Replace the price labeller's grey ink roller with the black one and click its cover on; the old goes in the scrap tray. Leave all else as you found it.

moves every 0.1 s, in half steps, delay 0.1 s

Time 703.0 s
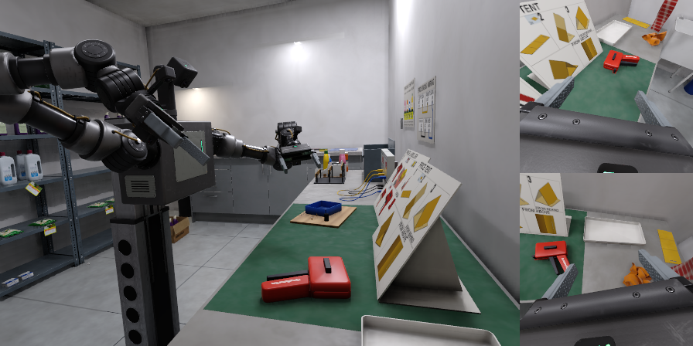C508 R469510391571559462480465409110e362470401 L536538525512546412401509491110e526538638

hold
B502500494
B505500479
R499500499 L500500497 B509500462
R499502496 B513499449
L500500494 B514499447
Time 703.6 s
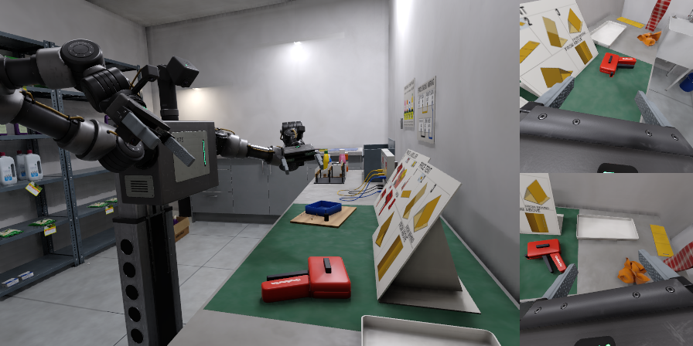C508 R459510386567559456473465411110e355470403 L537537514505545411400509499110e534538630

B512499453
B508500468
B504500486
R500496506 L499498507
hold
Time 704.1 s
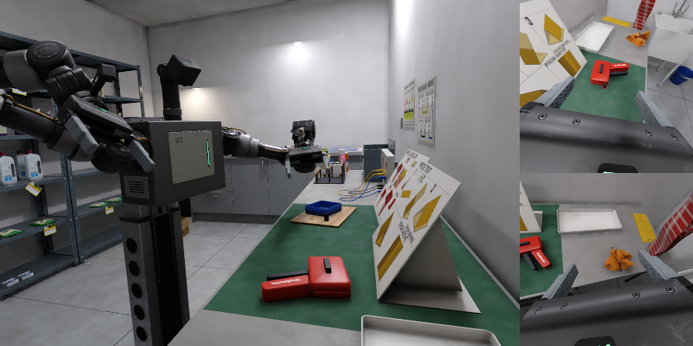C508 R444510378562559448462465414110e340470409 L537538496494546411401509512110e550538608

L501500501
hold
hold
hold
hold
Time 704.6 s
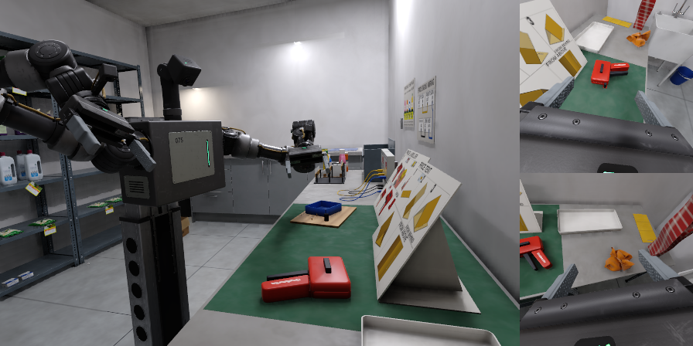C508 R444510378562559448462465414110e341470409 L537537496494546411401509511110e549538609

hold
R500504497503500500500
R500512494506500500500
R498522493510498498500
R500532492513496498500
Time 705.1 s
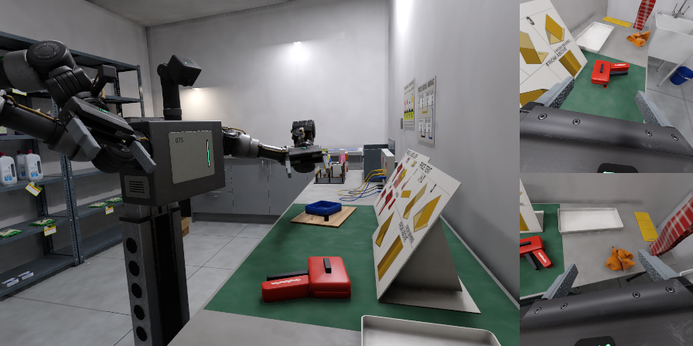C508 R444512378562561450462467413110e341471409 L537537496494545411401509511110e549538609

R503540489516494498500e494548480
R508550489521492498500
R517558494524490498500
R525568500527486498500e514578463
R537574508528480497500e522588460
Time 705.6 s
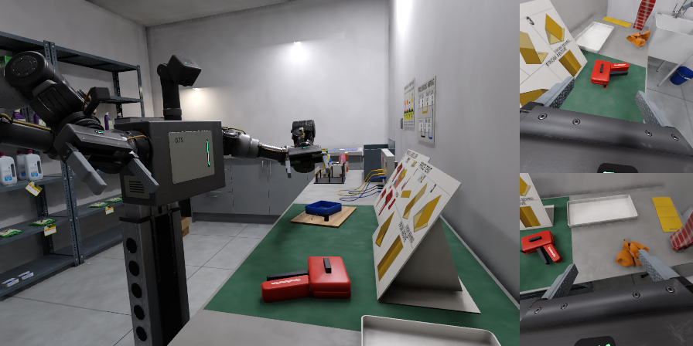C508 R446524376566567466468484407110e340485403 L537537496494546411401509511110e549538609

R550578518530474495500e535592458
R563582527530470495500e547590457
R577580541530464495500e564586457
R589578555527460495500e581582456 Le500500500
R599572571524454495500e596574459
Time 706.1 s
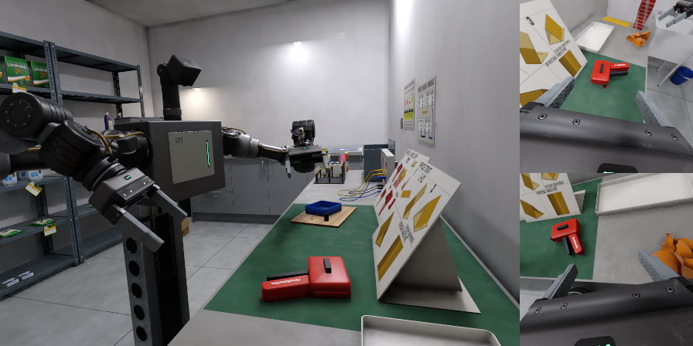C508 R462545383572569504495511401110e350508392 L537537496494546411401509511110e549538609

R604562582520450494500e613560462
R609556595515446496500e625546468
R608548604513444496500e635530475
R603538609507442496500e644514484
R595530609501442496500e650498492
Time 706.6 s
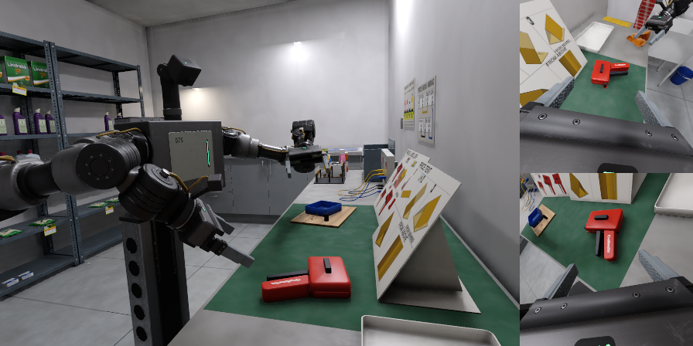C508 R490560406562563547541525412110e381523383 L537538496494546411401509511110e549538609

R585524602494444497500e647478503
R574520594491446497500e644462512
R563514581486448497500e636448523
R553510566482450499500e629434533
R546508550477454500500e619426541
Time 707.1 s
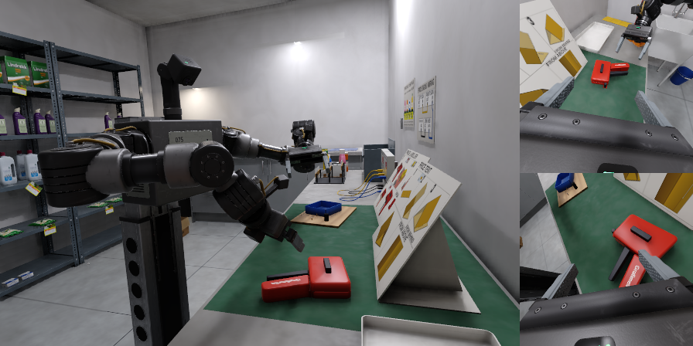C508 R508566429537565567577520439110e419516385 L537537496494546411401509511110e549538609

R540504533476460499500e603422549
R534498519473464499500e590420554
R530490504473468499500e577424555
R527484493472472498500e564428557
R525478485472476498500e553430557
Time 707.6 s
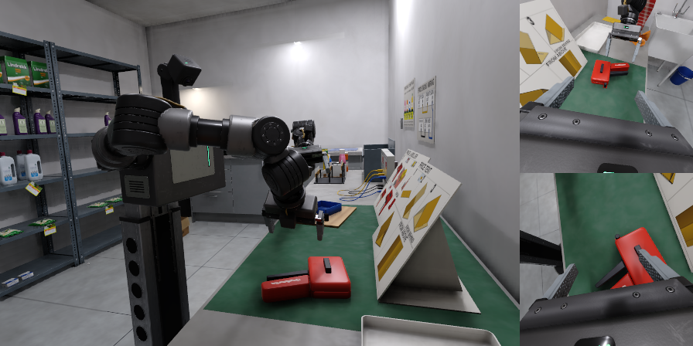C508 R519566436512580559595508470110e445496397 L537537496494546411401509511110e549538609

R522474480473480499500e545438555
R521472478476482499500e536444552
R517472480479486499500e528450546
R514474483482488499500
R510478484486492497500
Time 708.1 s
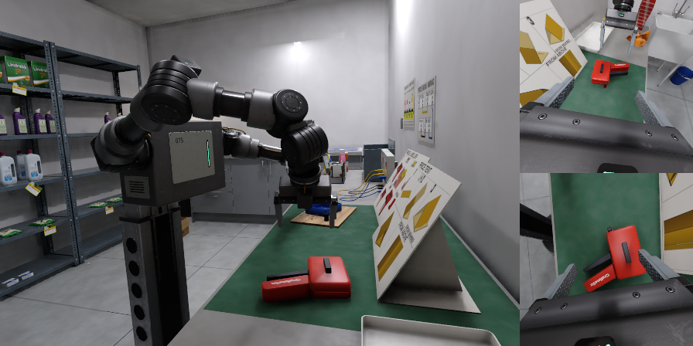C508 R525559432505590543599502484110e456481411 L537538496494546411401509511110e550538609

R507484490490494499500
R504492493
hold
hold
R500502500500500500487 L499500499500500500495
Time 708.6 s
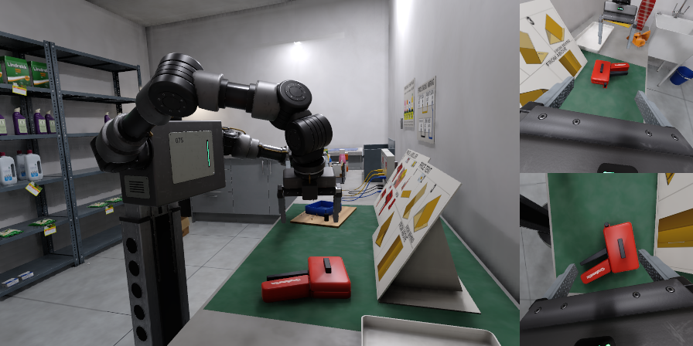C508 R526556429504593536599500489110e458476416 L537538496494546411401509511110e549538609

R508512497 L496504487500496503500
R520526491499500499460 L491512472502490507486
R537546485499500499471 L487522451502482513500
R548562482500500500467 L481528434503476517487
R545568491 L476534421503472520500
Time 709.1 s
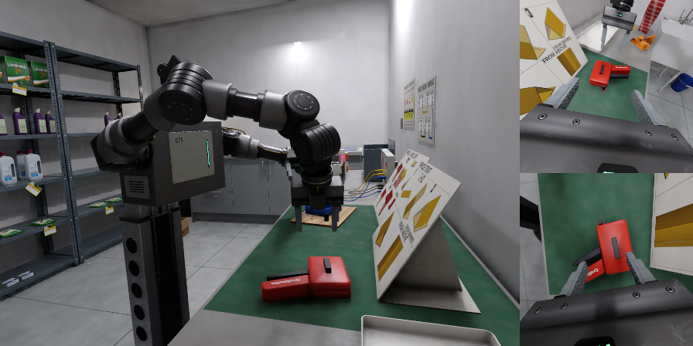C508 R532563427504593536599500489062e463481418 L535541489499546411400503502087e550540602

R537564499 L473538416503470523487
R521548507 L470538413503468523500
R507532510 L470538413503468523486
R502516507 L470538413503466523500e489486394
R500508506 L472540414506466523487e484480393
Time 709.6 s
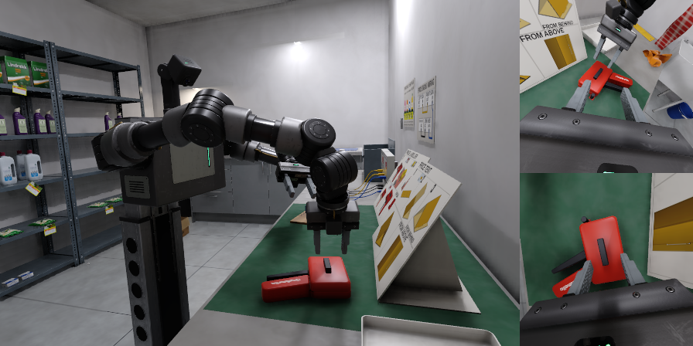C508 R538576428504593536599500489050e472493425 L528551467513550414405483475054e549544574

R501502504 L473538416505468521500e472490392
L472540414503468523486e459502390
L472540414503468523500
L472540414505468524487
L469540414505466524500
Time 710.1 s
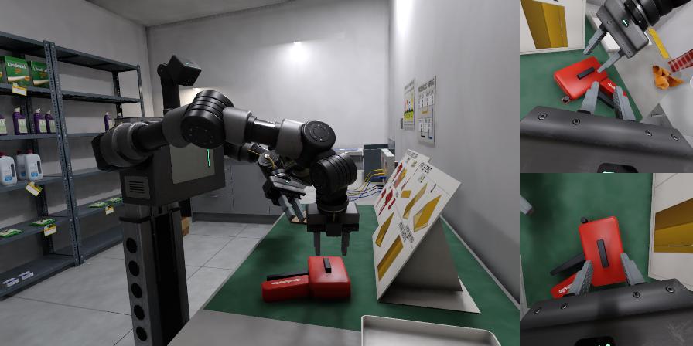C508 R538576428504593536599500489050e472494425 L521561444526557422421466449021e541542547

L472540417503468523492
L475540423503470520500
L481538431503472520495
L494532449502480516500
L509526465500486508500
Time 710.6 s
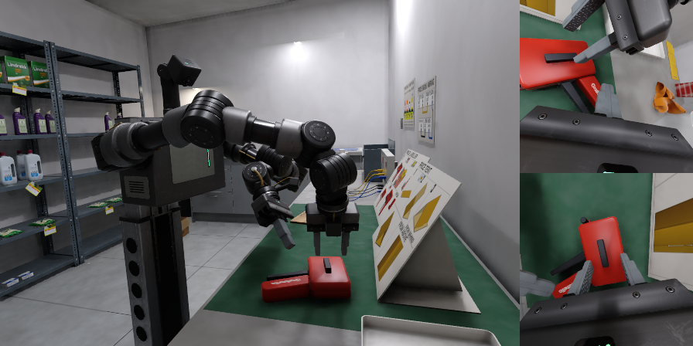C508 R538576428504593536599500489050e472494425 L514571424533565432445455430000e525543525

L521522478
L522516488
L518510495
L510506498
hold
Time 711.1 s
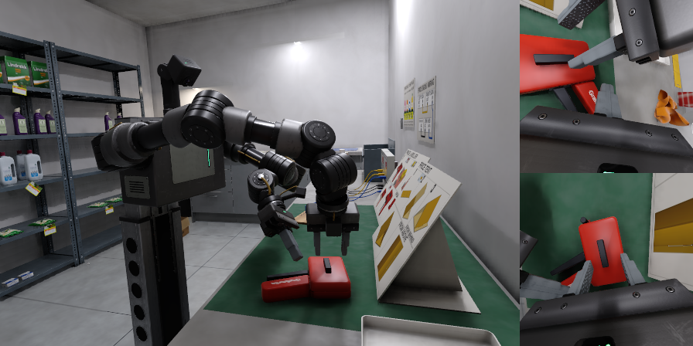C508 R538576428504593536599500489050e472494425 L518575419535566434449454427000e523542523

L501500501
hold
hold
L500500500501500501500
hold
hold
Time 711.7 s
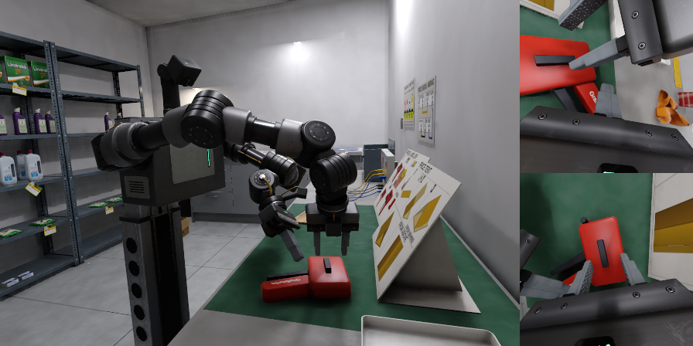C508 R538576428504593536599500489050e472494425 L519576419535566434449454427000e523542523

hold
R497510509500500500490 L499510499
R495522517500500500480 L497522500
R493534521 L496534499
R495538520 L497538497
R495540514 L499534499
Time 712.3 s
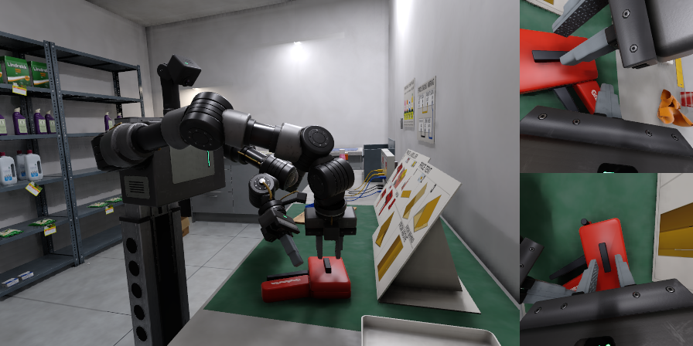C508 R538579431504593536599500489031e471496424 L518579419534567434449454427000e523543523

R497532506500500500470 L500528500
R500518503 L499520501
L499516501
R499506501 L499514501
L500516500
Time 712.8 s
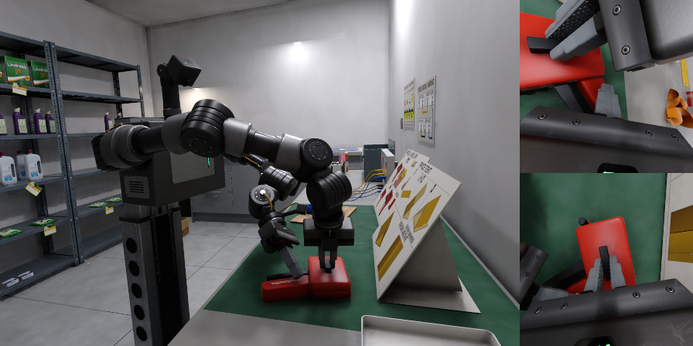C508 R537586433504593536599500489013e472499423 L518586419535567434449454427000e523546524

L500516500500500500500
hold
hold
R500498503
R500488503
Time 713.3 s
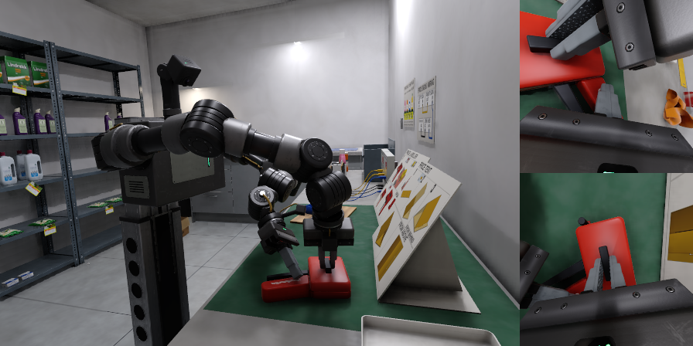C508 R537586433505593536599500489013e472499423 L518586419535565433449453428000e523546525

R499478501
R499466501
R499458501
R501450499
R503456497
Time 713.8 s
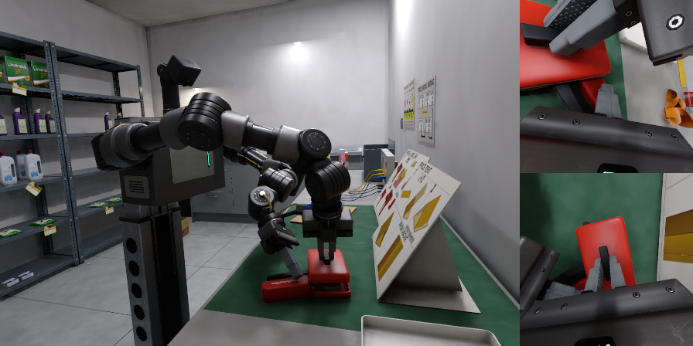C508 R537580433504593536599500489013e471495423 L518586419535565432449453428000e523546525

R501466499
R501482499
hold
hold
hold
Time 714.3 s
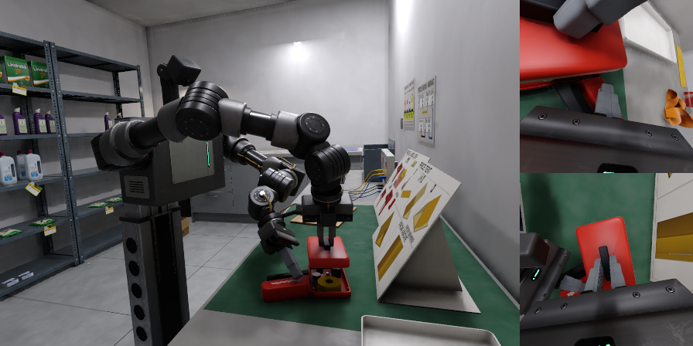C508 R537572433504593536599500489013e470490423 L518586419535565433449453428000e523546525

hold
R501502496
R501504496
hold
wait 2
R497500486500504500500 L499500499
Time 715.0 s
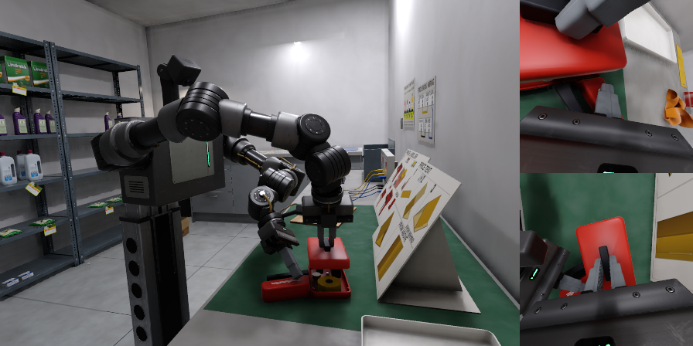C508 R537573433504593536599500489013e470490423 L518586419535565433449453428000e523546525

R491500472500510500500 L497482500
R482498452501520499500 L483458503
R476496438500526500500 L469442506
R469494423500532500500 L470448510503502500500
R468494416500534500500 L483464514506504500514
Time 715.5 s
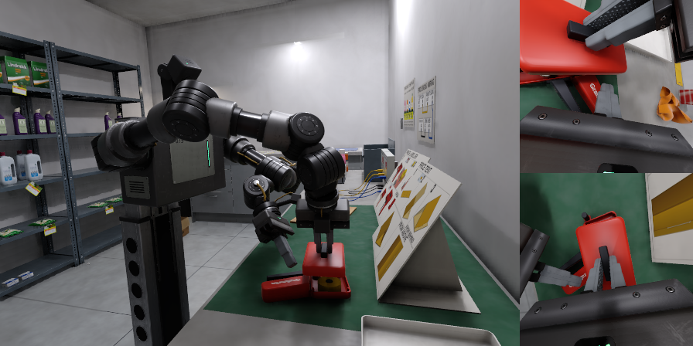C508 R534573424509593535597500476013e464490417 L515579420535566433449453428000e522545523

R469496411500536500500 L499478521511510497507
R468498413500536500500 L509488528517516494509
R468496413500536500500 L519494535520518494500e518470504
R466494414499536499500 L526500539521520495509e531454511
R469496420497534500500 L533504543525524494500e538442515
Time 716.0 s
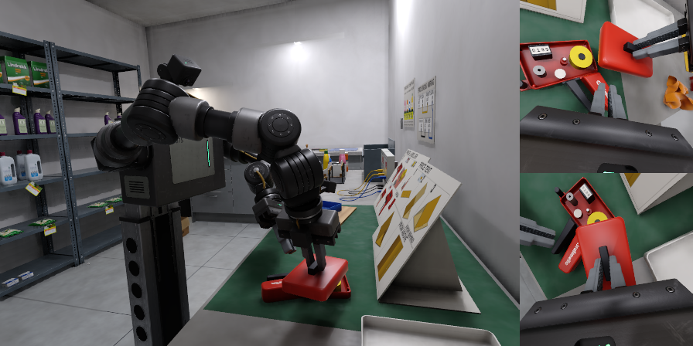C508 R525572399521593530583500444013e452490404 L515573427529573438439465429013e523541522

R472498428499530501500 L537506548528526494505e538436518
R479498447500522500500 L538506550528526494500e537430519
R485498463500516500500 L539506552528526494505e534426519
R494498483 L538504550528526494500e526434517
L535502548528526494503e520446517
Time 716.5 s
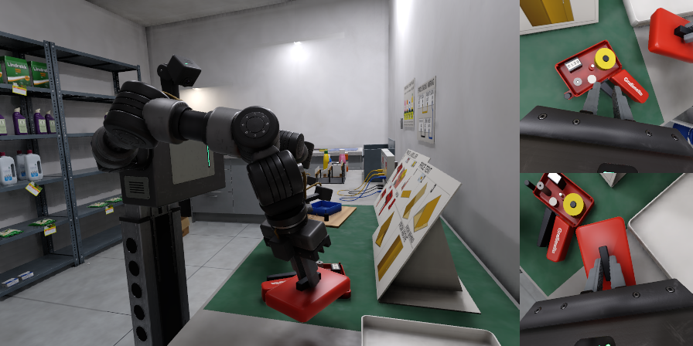C508 R519571384526593525569500428013e444492398 L524575439521585451422485439023e533524527

R500498500 L533504541524524495500e513452513
Re499504499 L532508531521520495500e506456508
L526510517515514496500e501468499
L518512504511510497500e496480490
L515510493e493486490
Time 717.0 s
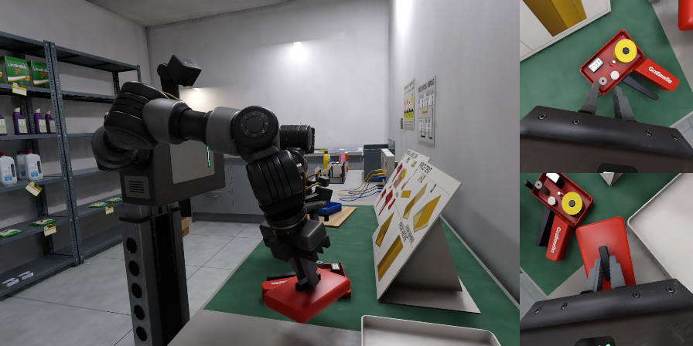C508 R519571384526593525569500428013e444492398 L532577447518592464412499453026e536513529

L514512488503502500505e491490486
L508510489e491492489
L504506493e494492492
L500502497499500499497e499494496
hold
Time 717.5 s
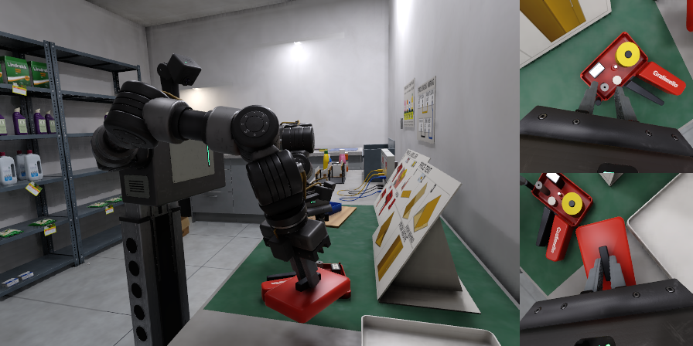C508 R519571384526593525569500428013e444492398 L535579444517592466411500454031e534510527

hold
L501500501
hold
hold
hold
hold
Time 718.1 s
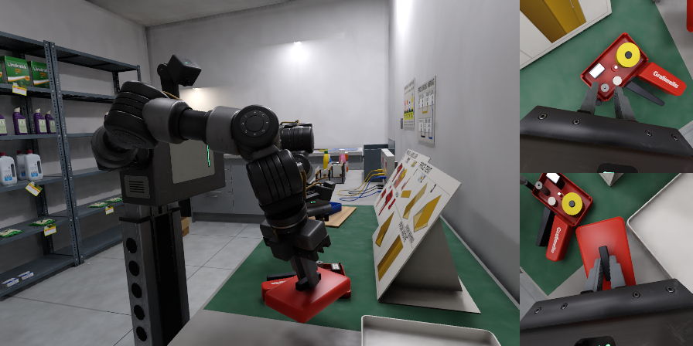C508 R519571384526593525569500428013e444492398 L535579444518592466411500454028e534509527

hold
R500498503
hold
R499498501
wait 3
L500514500
L500528500500500500503
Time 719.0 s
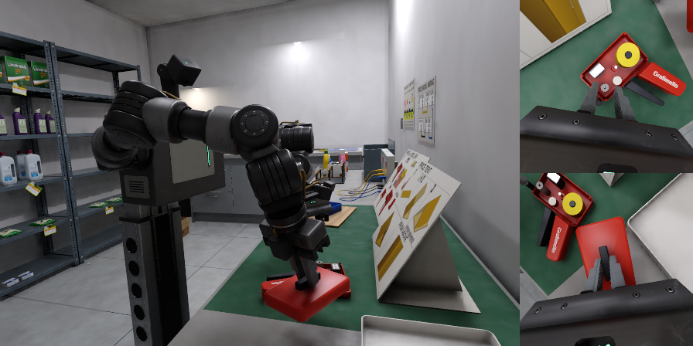C508 R519571384526593525569500428013e444491398 L535579444518592466411500454028e534509527

L499540501
L499544501
L499542501500500500497
L500534500
L500518500
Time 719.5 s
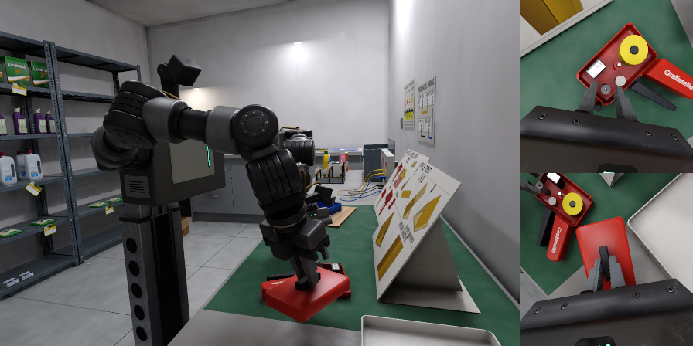C508 R519571384526593525569500428013e444491398 L535588444518592466411500454031e534515527

hold
hold
L499500501500500500473
hold
hold
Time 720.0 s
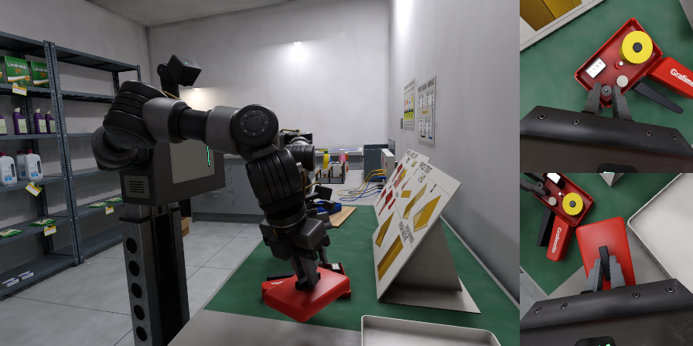C508 R519571384526593525569500428013e444491398 L535591444518592466411500454020e533517527

hold
L501496501
L501484501
L500466500
L500446500
L500434500
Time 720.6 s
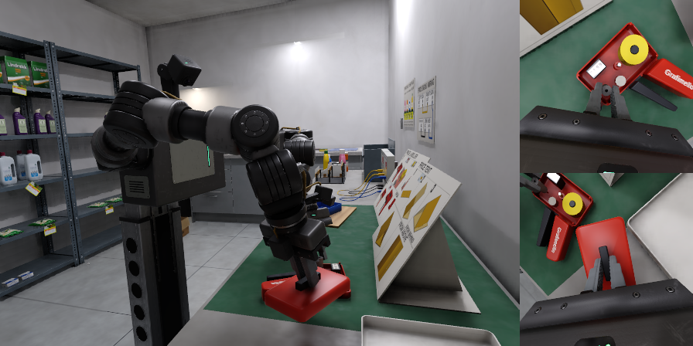C508 R519571384526593525569500428013e444491398 L535587444518592466411500454017e534515527

L500440500
L499454501501500501500e497460500
L500474500
L500490500
hold
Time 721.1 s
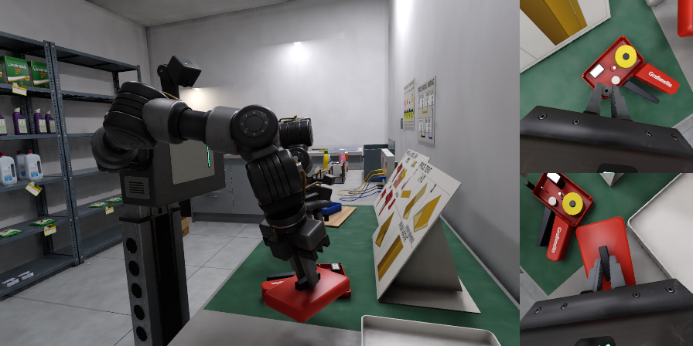C508 R519571384526593525569500428013e444492398 L535575444517592466411500454017e534505527

hold
L503500517500496500500
L508500535500492500500e522488529
L515498562500486500500e535476550
L520498586500482500500e539466560
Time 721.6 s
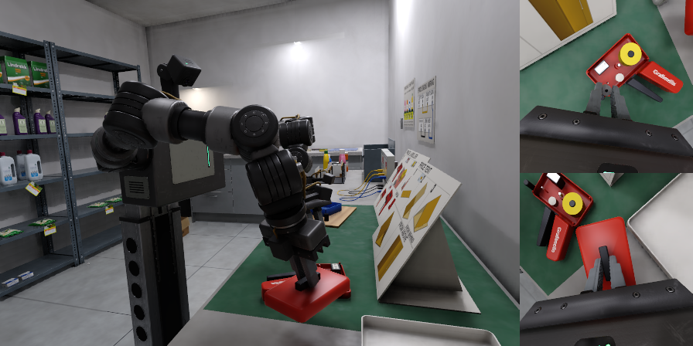C508 R519571384526593525569500428013e444492398 L535575448518592467412500452017e535504529

L523500603501478501500e542462574
L524500613501476501500e541460581
L524498616501474501500e534456580
L526498614501474501500e528462577
L526498614501476501500e527474582
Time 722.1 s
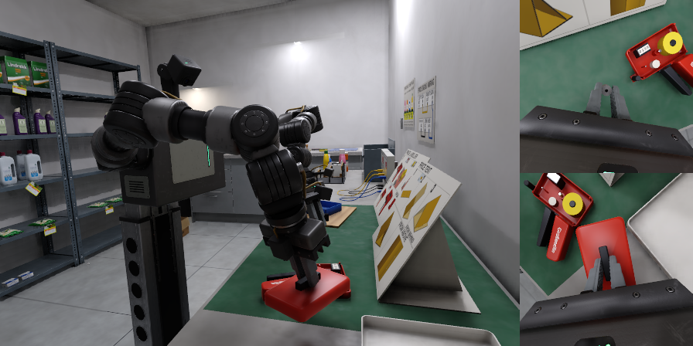C508 R519571384526593525569500428013e444492398 L542575477525592471425500434017e546495548

L526498614501476501500e522472583
L526500617501474501500e515466582
L526498614501474501500e513472582
L524498616501474501500
L526498614501474501500e507482588
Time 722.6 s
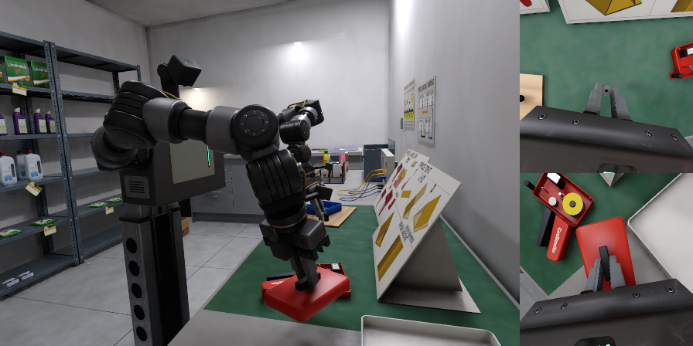C508 R519571384526593525569500428013e444492398 L548575506530593477442499419017e551487570

L526500614501474501500e500474586
L524500616501476501500e496480591
L524498616501476501500
L526498614501474501500
L526498614501474501500
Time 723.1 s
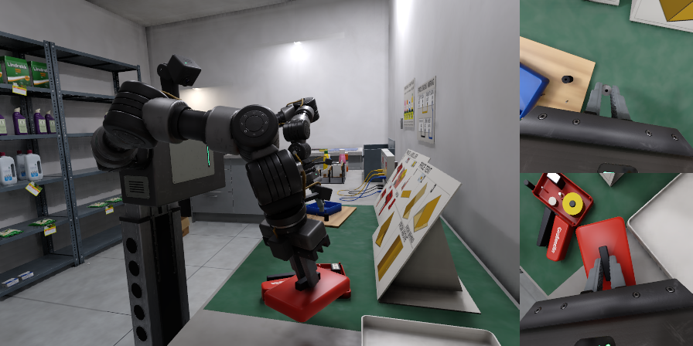C508 R519571384526593525569500428013e444492398 L554574533533593484459499409017e551484595

L523500614503476500500
L523498614503476500500e475514606
L524498616503474500500e468516608
L523498614501474501500e461522604
L523500611500476500500e453524603
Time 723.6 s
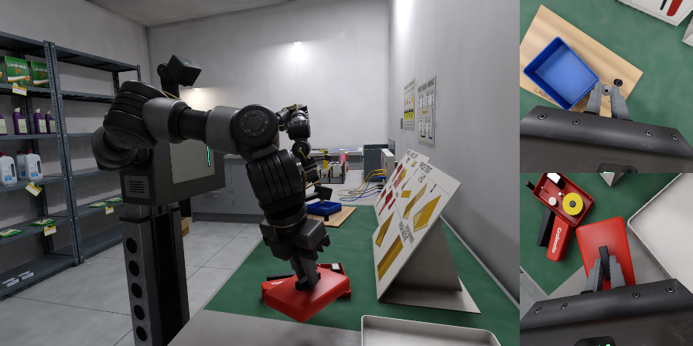C508 R519571384526593525569500428013e444492398 L561574566535593494483500401017e546488623

L520502597500478500500
L517506578501482499500
L509512548503488500500
L506518523
L502516507
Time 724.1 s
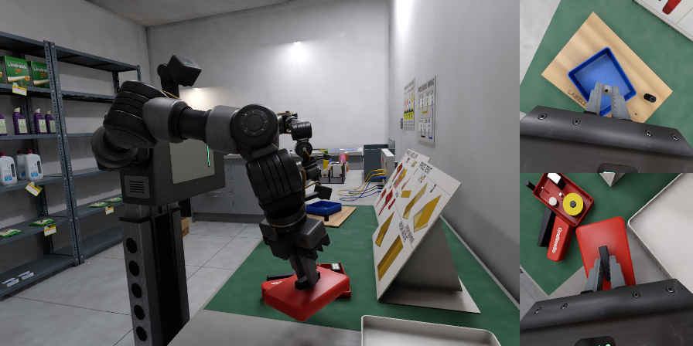C508 R519571384526593525569500428013e444492398 L565575586535594499498500400017e536494643

L501510501
L500504500
hold
hold
L500514500
L501530501
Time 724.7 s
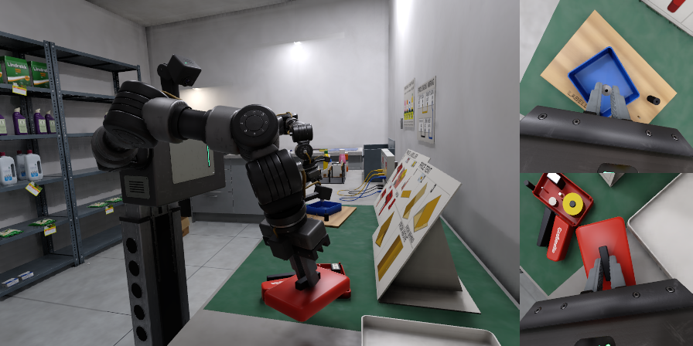C508 R519571384526593525569500428013e444492398 L566578586535594500499500400017e536496643

L501544501
L501548501
L500538500
L500526500499500499515
L499512499499500499512
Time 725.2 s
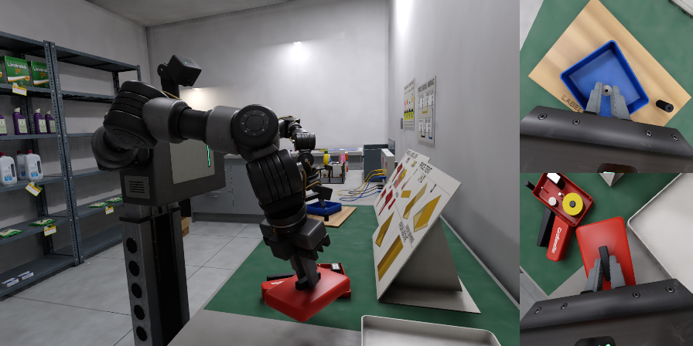C508 R519571384526593525569500428013e444492398 L566588587535594500499500400017e538500642

hold
hold
hold
hold
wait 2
L499484501
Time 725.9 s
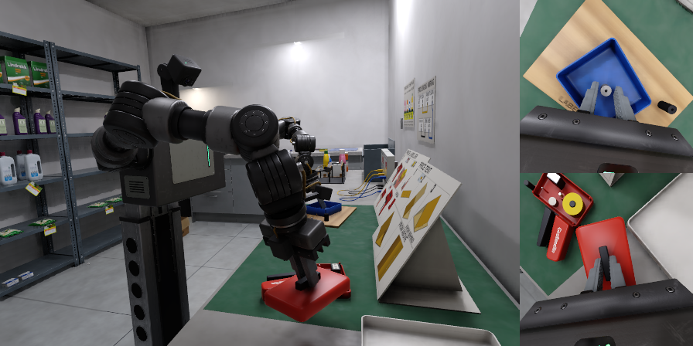C508 R519571384526593525569500428013e444492398 L566589586536593499499500400029e538501642

L500466500
L500452489500502500500
L497450475501504501500e508466483
L495464448501514501500e522462457
L492482420500522500500e533466437
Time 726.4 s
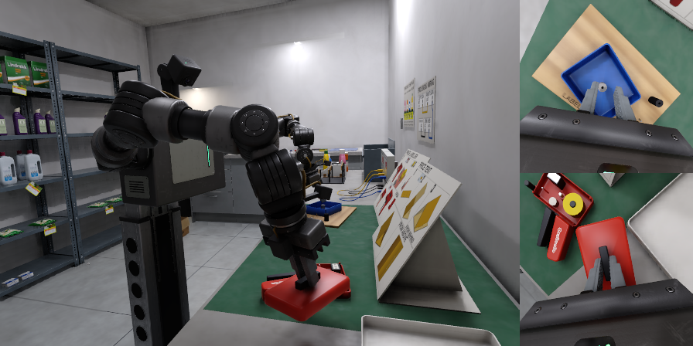C508 R519571384526593525569500428013e444492398 L566581584536593499497500400029e538497641

L490496398500528500500e541474417
L488500391500530500500e541480409
L490506404500528500500e533486420
L492512428500522500500
L495518456500512500500
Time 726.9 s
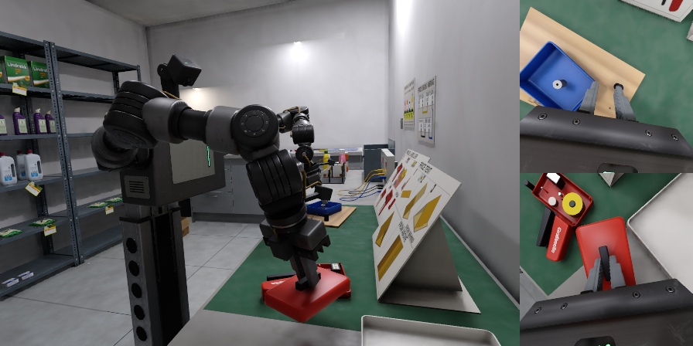C508 R519571384526593525569500428013e444492398 L563579560534593491474500403029e547490621

L497522480
L499518496
L500512500
hold
hold
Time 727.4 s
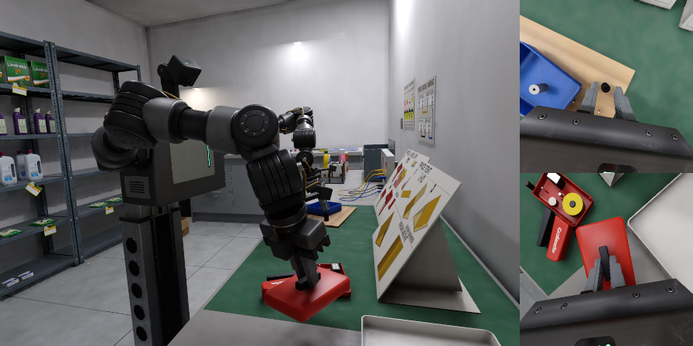C508 R519571384526593525569500428013e444492398 L563584554534594490469501405029e550492615

hold
L500512500500500500503
L500524500
L500532500500500500495
L500530500
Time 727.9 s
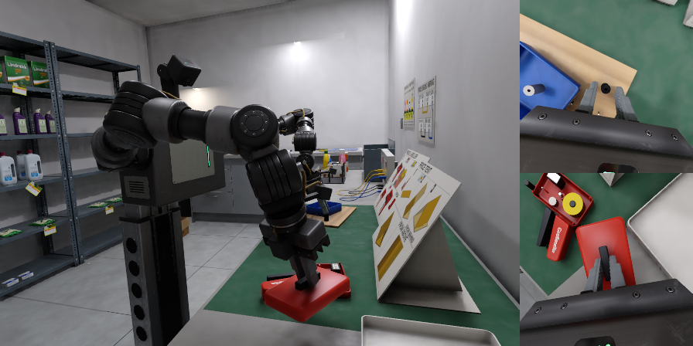C508 R519571384526593525569500428013e444492398 L563586554534594490469500405032e550494614

L500518500
hold
hold
L499500501500500500473
hold
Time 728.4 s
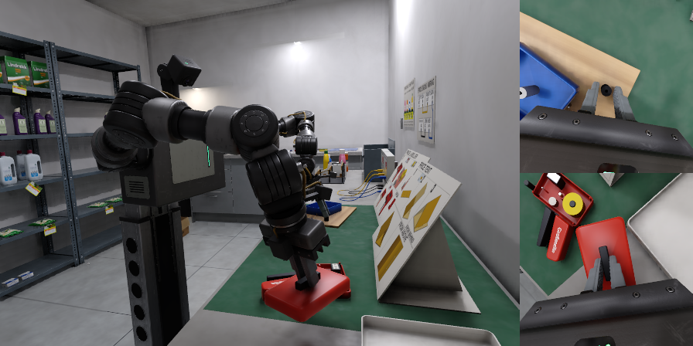C508 R519571384526593525569500428013e444492398 L563590554534593489469500405027e551497614

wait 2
L500498500
L500484500
L500466500
L500446500
L500436500
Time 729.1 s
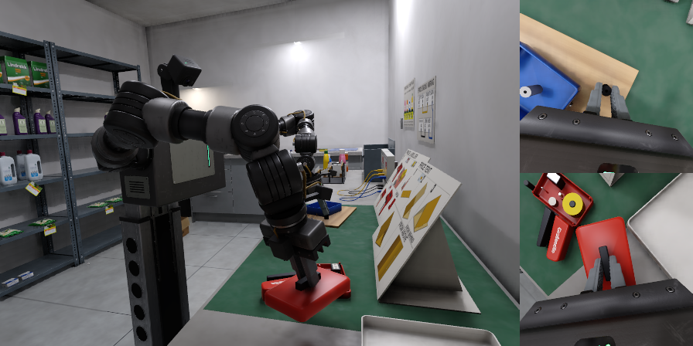C508 R519571384526593525569500428013e444492398 L563587554534593489469500405016e550495615

L500442500e489460509
L500456500e490466507
L500476500500500500500
hold
hold
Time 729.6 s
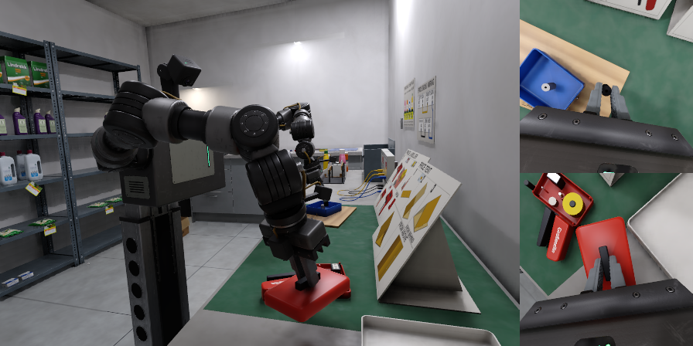C508 R519571384526593525569500428013e444492398 L563574554534593489469500405016e548487617

hold
L496500485500504500500
L490498465500508500500
L484498437500514500500
L478500414500518500500
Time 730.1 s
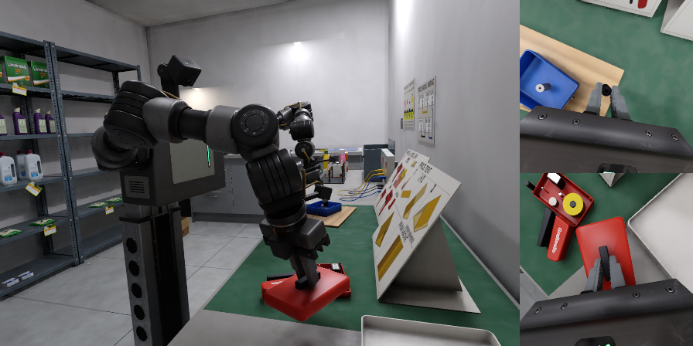C508 R519571384526593525569500428013e444492398 L562574549533593488465500406016e549486613

L474500397500520500500e514488402
L471500389499522501500e508486397
L470498384497524500500
L470498384499524499500
L470498387500522500500
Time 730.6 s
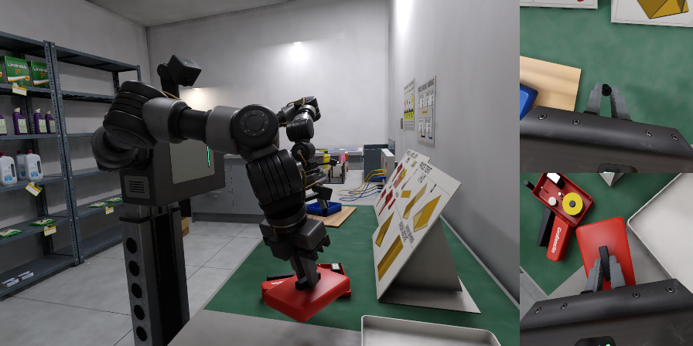C508 R519571384526593525569500428013e444491398 L555574521530593481448500415016e552483589

L471498389500522500500
L471498386499524499500
L470498384497524500500e479502407
L470498387499524501500
L471498389500524500500
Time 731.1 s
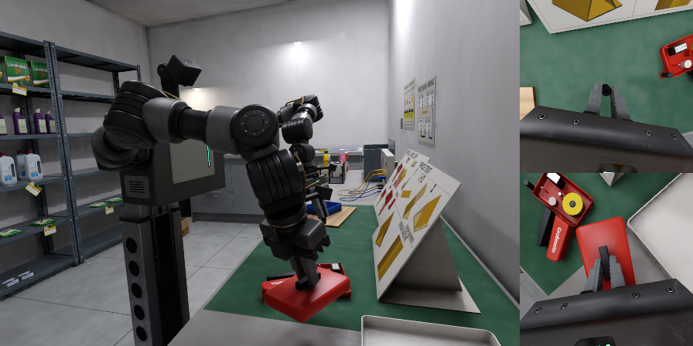C508 R519571384526593525569500428013e444491398 L547574492526594476431500427016e548484563

L471498389499522499500
L471498389499522499500
L470498387497524500500
L470498387497524500500e452510417
L473502396499522499500
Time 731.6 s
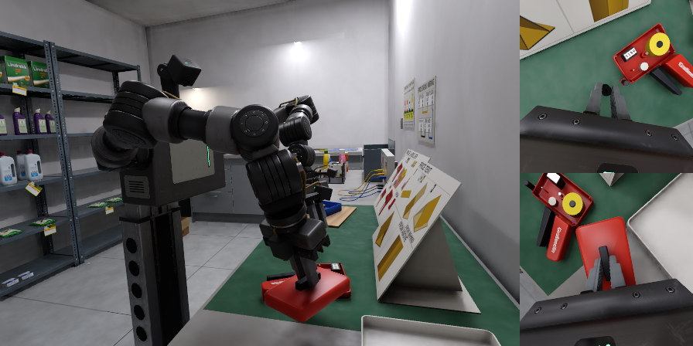C508 R519571384526593525569500428013e444491398 L540574465520594471419500442016e540487541

L476506410499518499500
L484526437500512500500
L491542463499508499500
L497542486
L501532499
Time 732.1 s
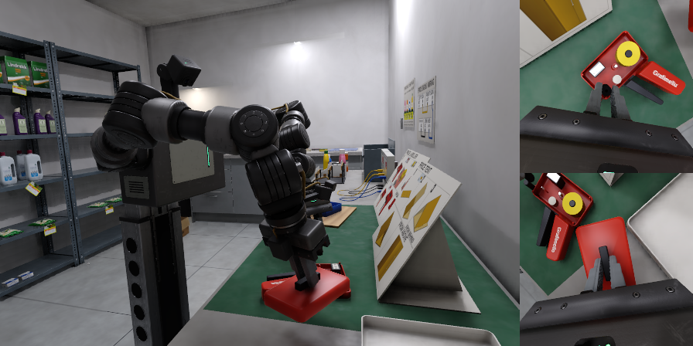C508 R519571384526593525569500428013e444492398 L535580444516593468411500454016e529493524

L501520501
L500510500
L499504501
hold
hold
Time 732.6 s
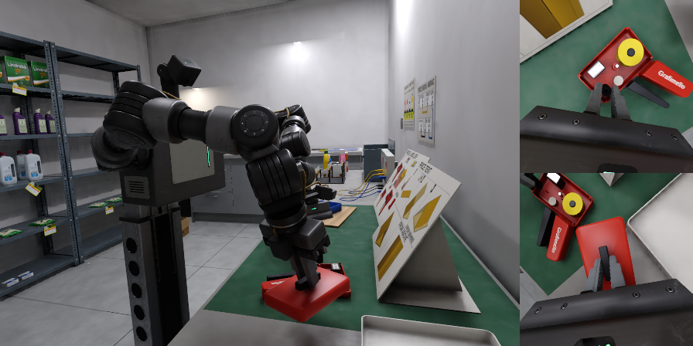C508 R519571384526593525569500428013e444492398 L535584444517593468411500454016e529497524

hold
L500500500
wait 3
L501502501
L501506501
L500510500
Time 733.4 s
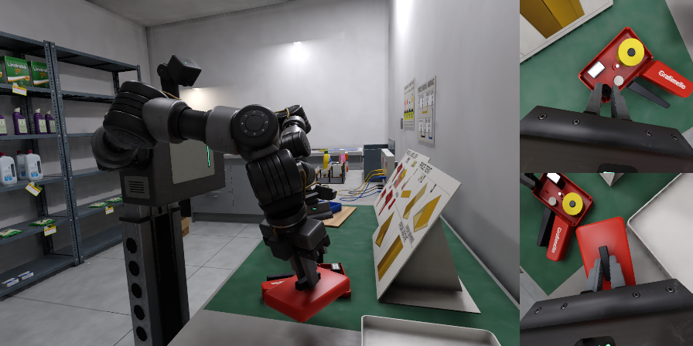C508 R519571384526593525569500428013e444492398 L535584444517593468411500454016e529497524

L500512500
L500514500
L500512500
L500508500
hold
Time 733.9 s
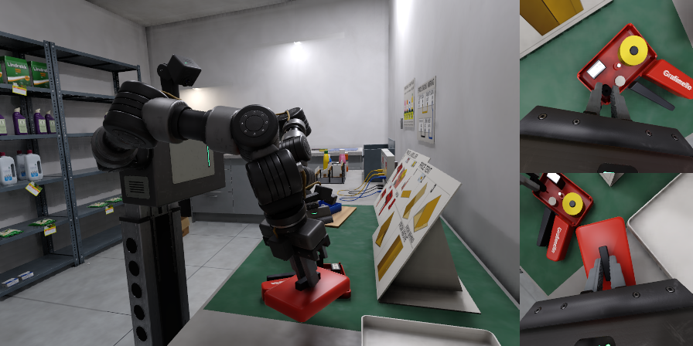C508 R519571384526593525569500428013e444492398 L535587444516593468411500454016e529499523

hold
hold
L500508500
L500518500
L500522500
L500516500500500500515
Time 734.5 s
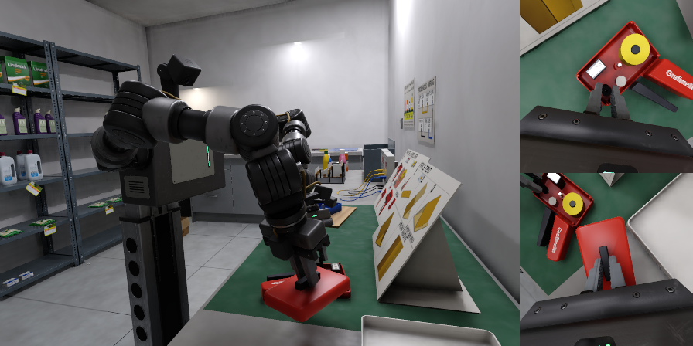C508 R519571384526593525569500428013e444492398 L535589444517593468411500454016e529501523

L499508501500500500510
hold
hold
hold
hold
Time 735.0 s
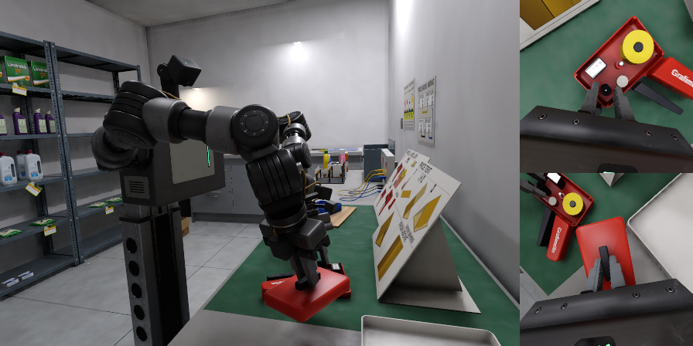C508 R519571384526593525569500428013e444492398 L535592444517593468411500454026e529502523

R503498514500496500500 L500484500
R510498530500488500500 L501468501
R519500552500480500500 L502450507
R526500570500472500500 L502440518500500500508
R532500584500466500500 L503446540501498501500
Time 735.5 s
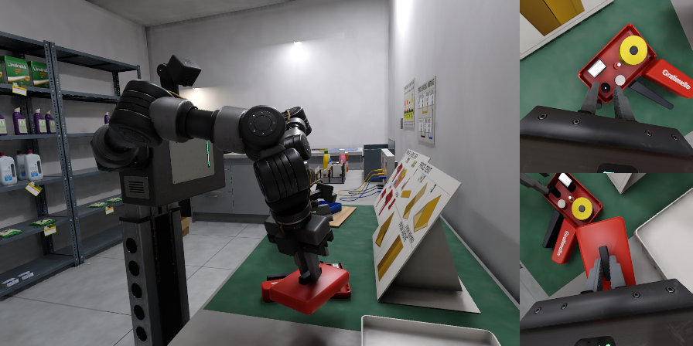C508 R521571392524593527576500435013e446491399 L535584445517593468411500454026e530498524

R534500591500462500500 L505462564503496503516
R535502593500462500500 L508478586503494503500e541466564
R535500593500462500500 L510486602503494503508e544468576
R534500591500464500500 L510490607504492501500
R534502589500464500500 L509490606504492501507
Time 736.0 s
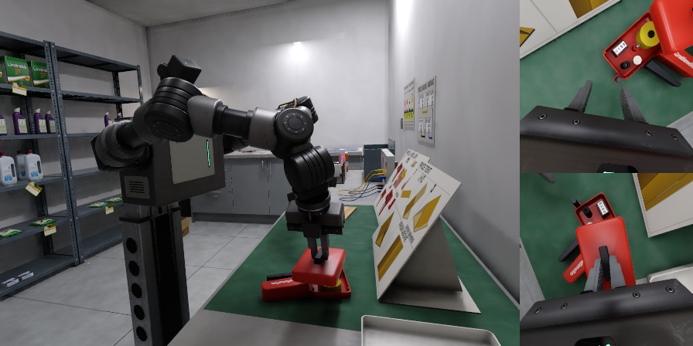C508 R530571415513593534593500464013e458489410 L537577465517594470413500450050e538488538

R528506575500468500500 L509492597503494503500
R522512560500472500500 L507494588503496503500
R515520542501482499500 L505496566504496501500
R509530528501490499500 L502496544
R503530511 L500498520
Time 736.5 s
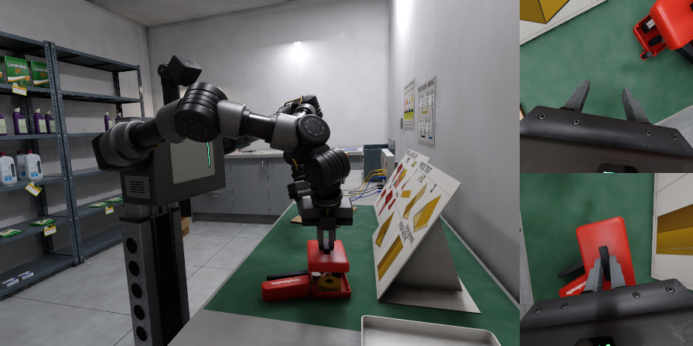C508 R536575432505593536599500487013e469490422 L539574487517595473416500446057e546485557

R503526503 L500500506501500501505
R501518501
R500510500
R500502500
L500498500500500500497
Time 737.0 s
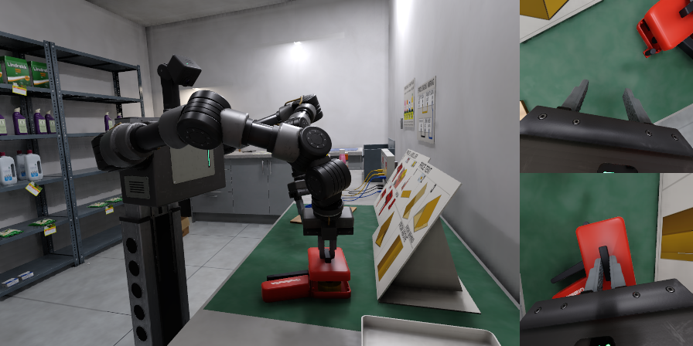C508 R537580433505593536599499488013e470494422 L539574488516595474416500446062e547484559

hold
L500500500
hold
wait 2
R499504501
R499510501
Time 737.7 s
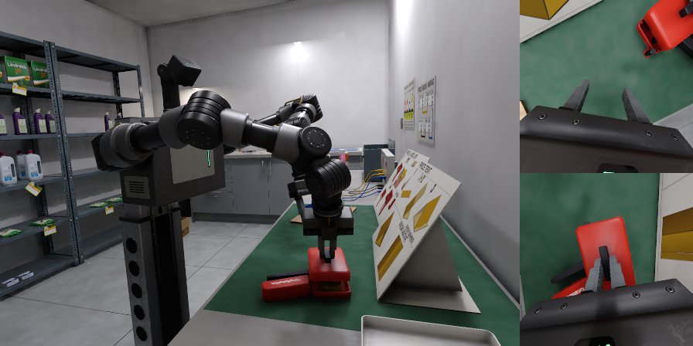C508 R537580433505593536599499488013e470495422 L539574488516595474416500446059e547484559

R500516500
R500518500
R500518500
R500518500
R500518500
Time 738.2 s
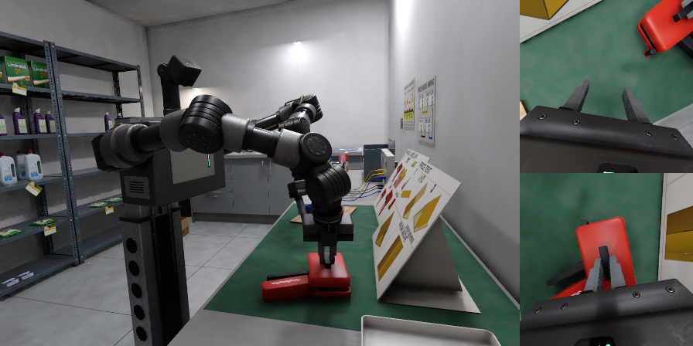C508 R537584433505593536599500488013e471497422 L539574488516595474416500446059e547484559

R499516501
R500510500
hold
hold
hold
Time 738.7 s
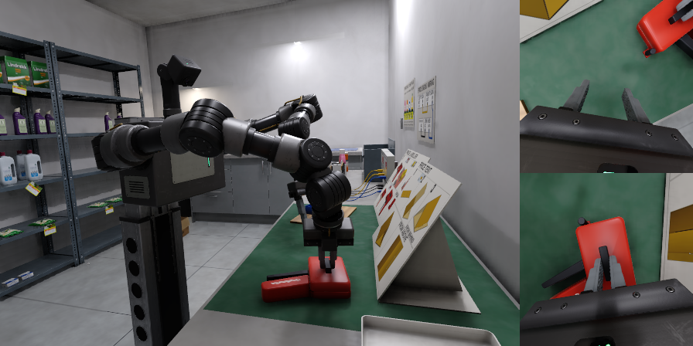C508 R537586433505593536599499488013e471499422 L539574488516595474416500446059e547484559

R499498501
R499492501
R499490501
hold
hold
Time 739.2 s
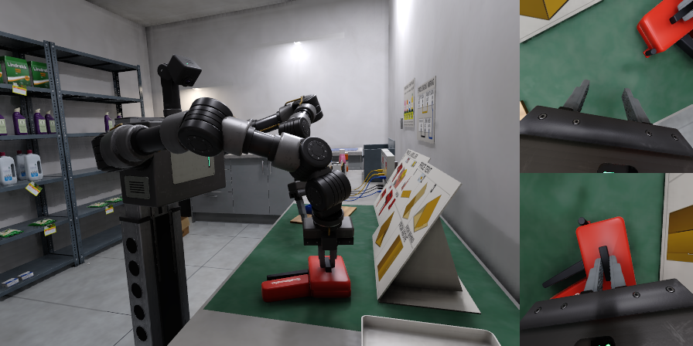C508 R537586433505593536599499488013e471498422 L539575488516595474416500446059e547484559

hold
hold
R499502499
R499506499500500503523
hold
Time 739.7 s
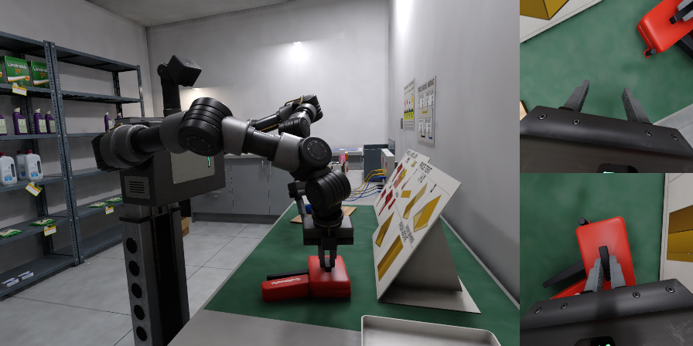C508 R537586433505593536599499488013e471498422 L539574488516595474416500446059e547484559

R500502500500500500500
hold
R499502501
hold
R500498500
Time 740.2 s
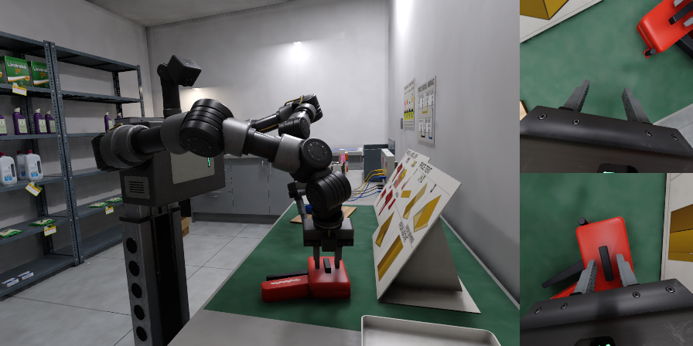C508 R537587433505593536599500488036e471499422 L539574488516595474416500446059e547484559

R500486500
R499470501
R494452503
R487440504500500500507
R476446507500508500500
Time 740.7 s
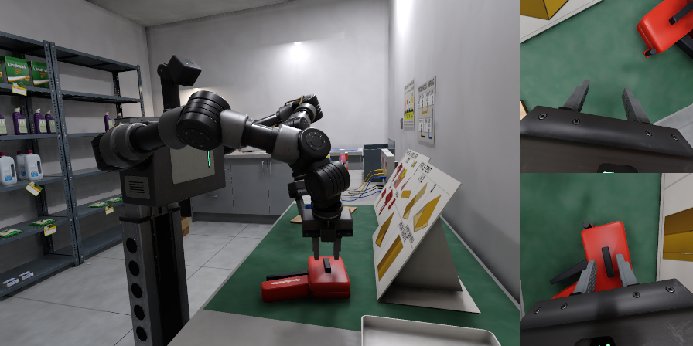C508 R536579433505593536599499488036e470495422 L539574488516595474416500446059e547484559

R461458512501518501520
R441464518501526501500
R424466524500530500513
R420470525500532500500e413488426
R427472524500528500504
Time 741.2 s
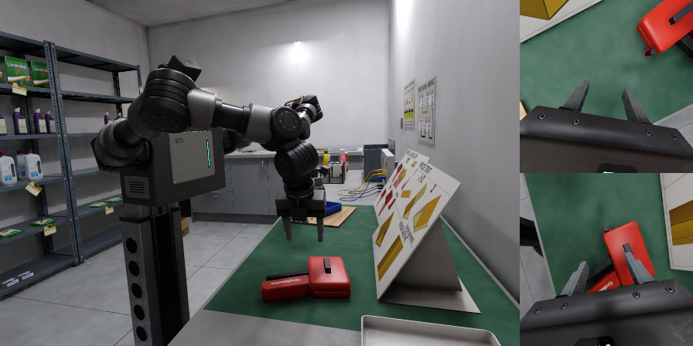C508 R522569437512593534595499469066e455485408 L539574488516595474416500446059e547484559

R444480518501522501500
R462488513501514501500
R482496507
R494498503500502500500
hold
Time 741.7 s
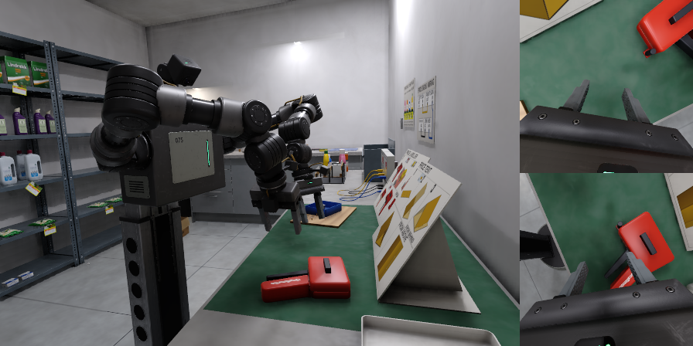C508 R512565441517593533589500455070e442484399 L539574488516595474416500446059e547484559

hold
hold
hold
hold
hold
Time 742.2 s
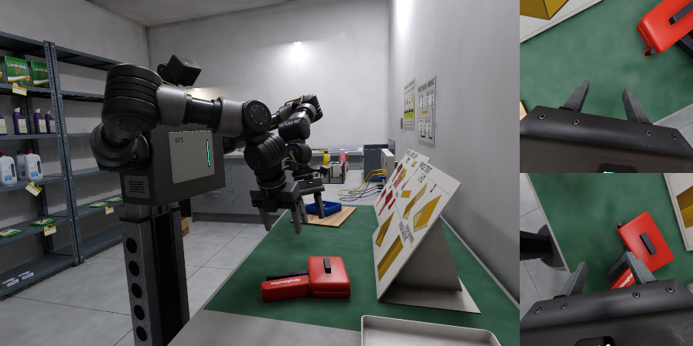C508 R512565441517593532589499455070e442484399 L539574488516595474416500446059e547484559

hold
hold
hold
hold
hold
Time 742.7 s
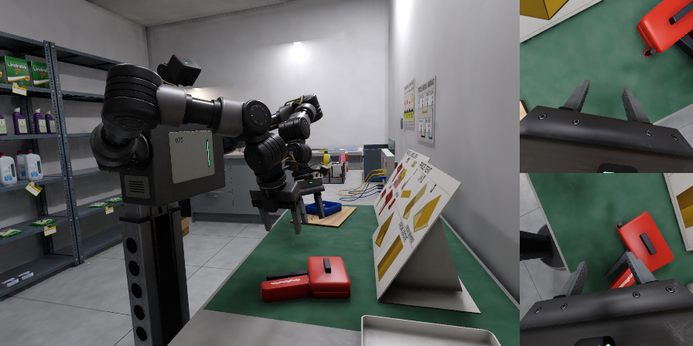C508 R512565441517593532589499455070e442484399 L539574488516595474416500446059e547484559

done
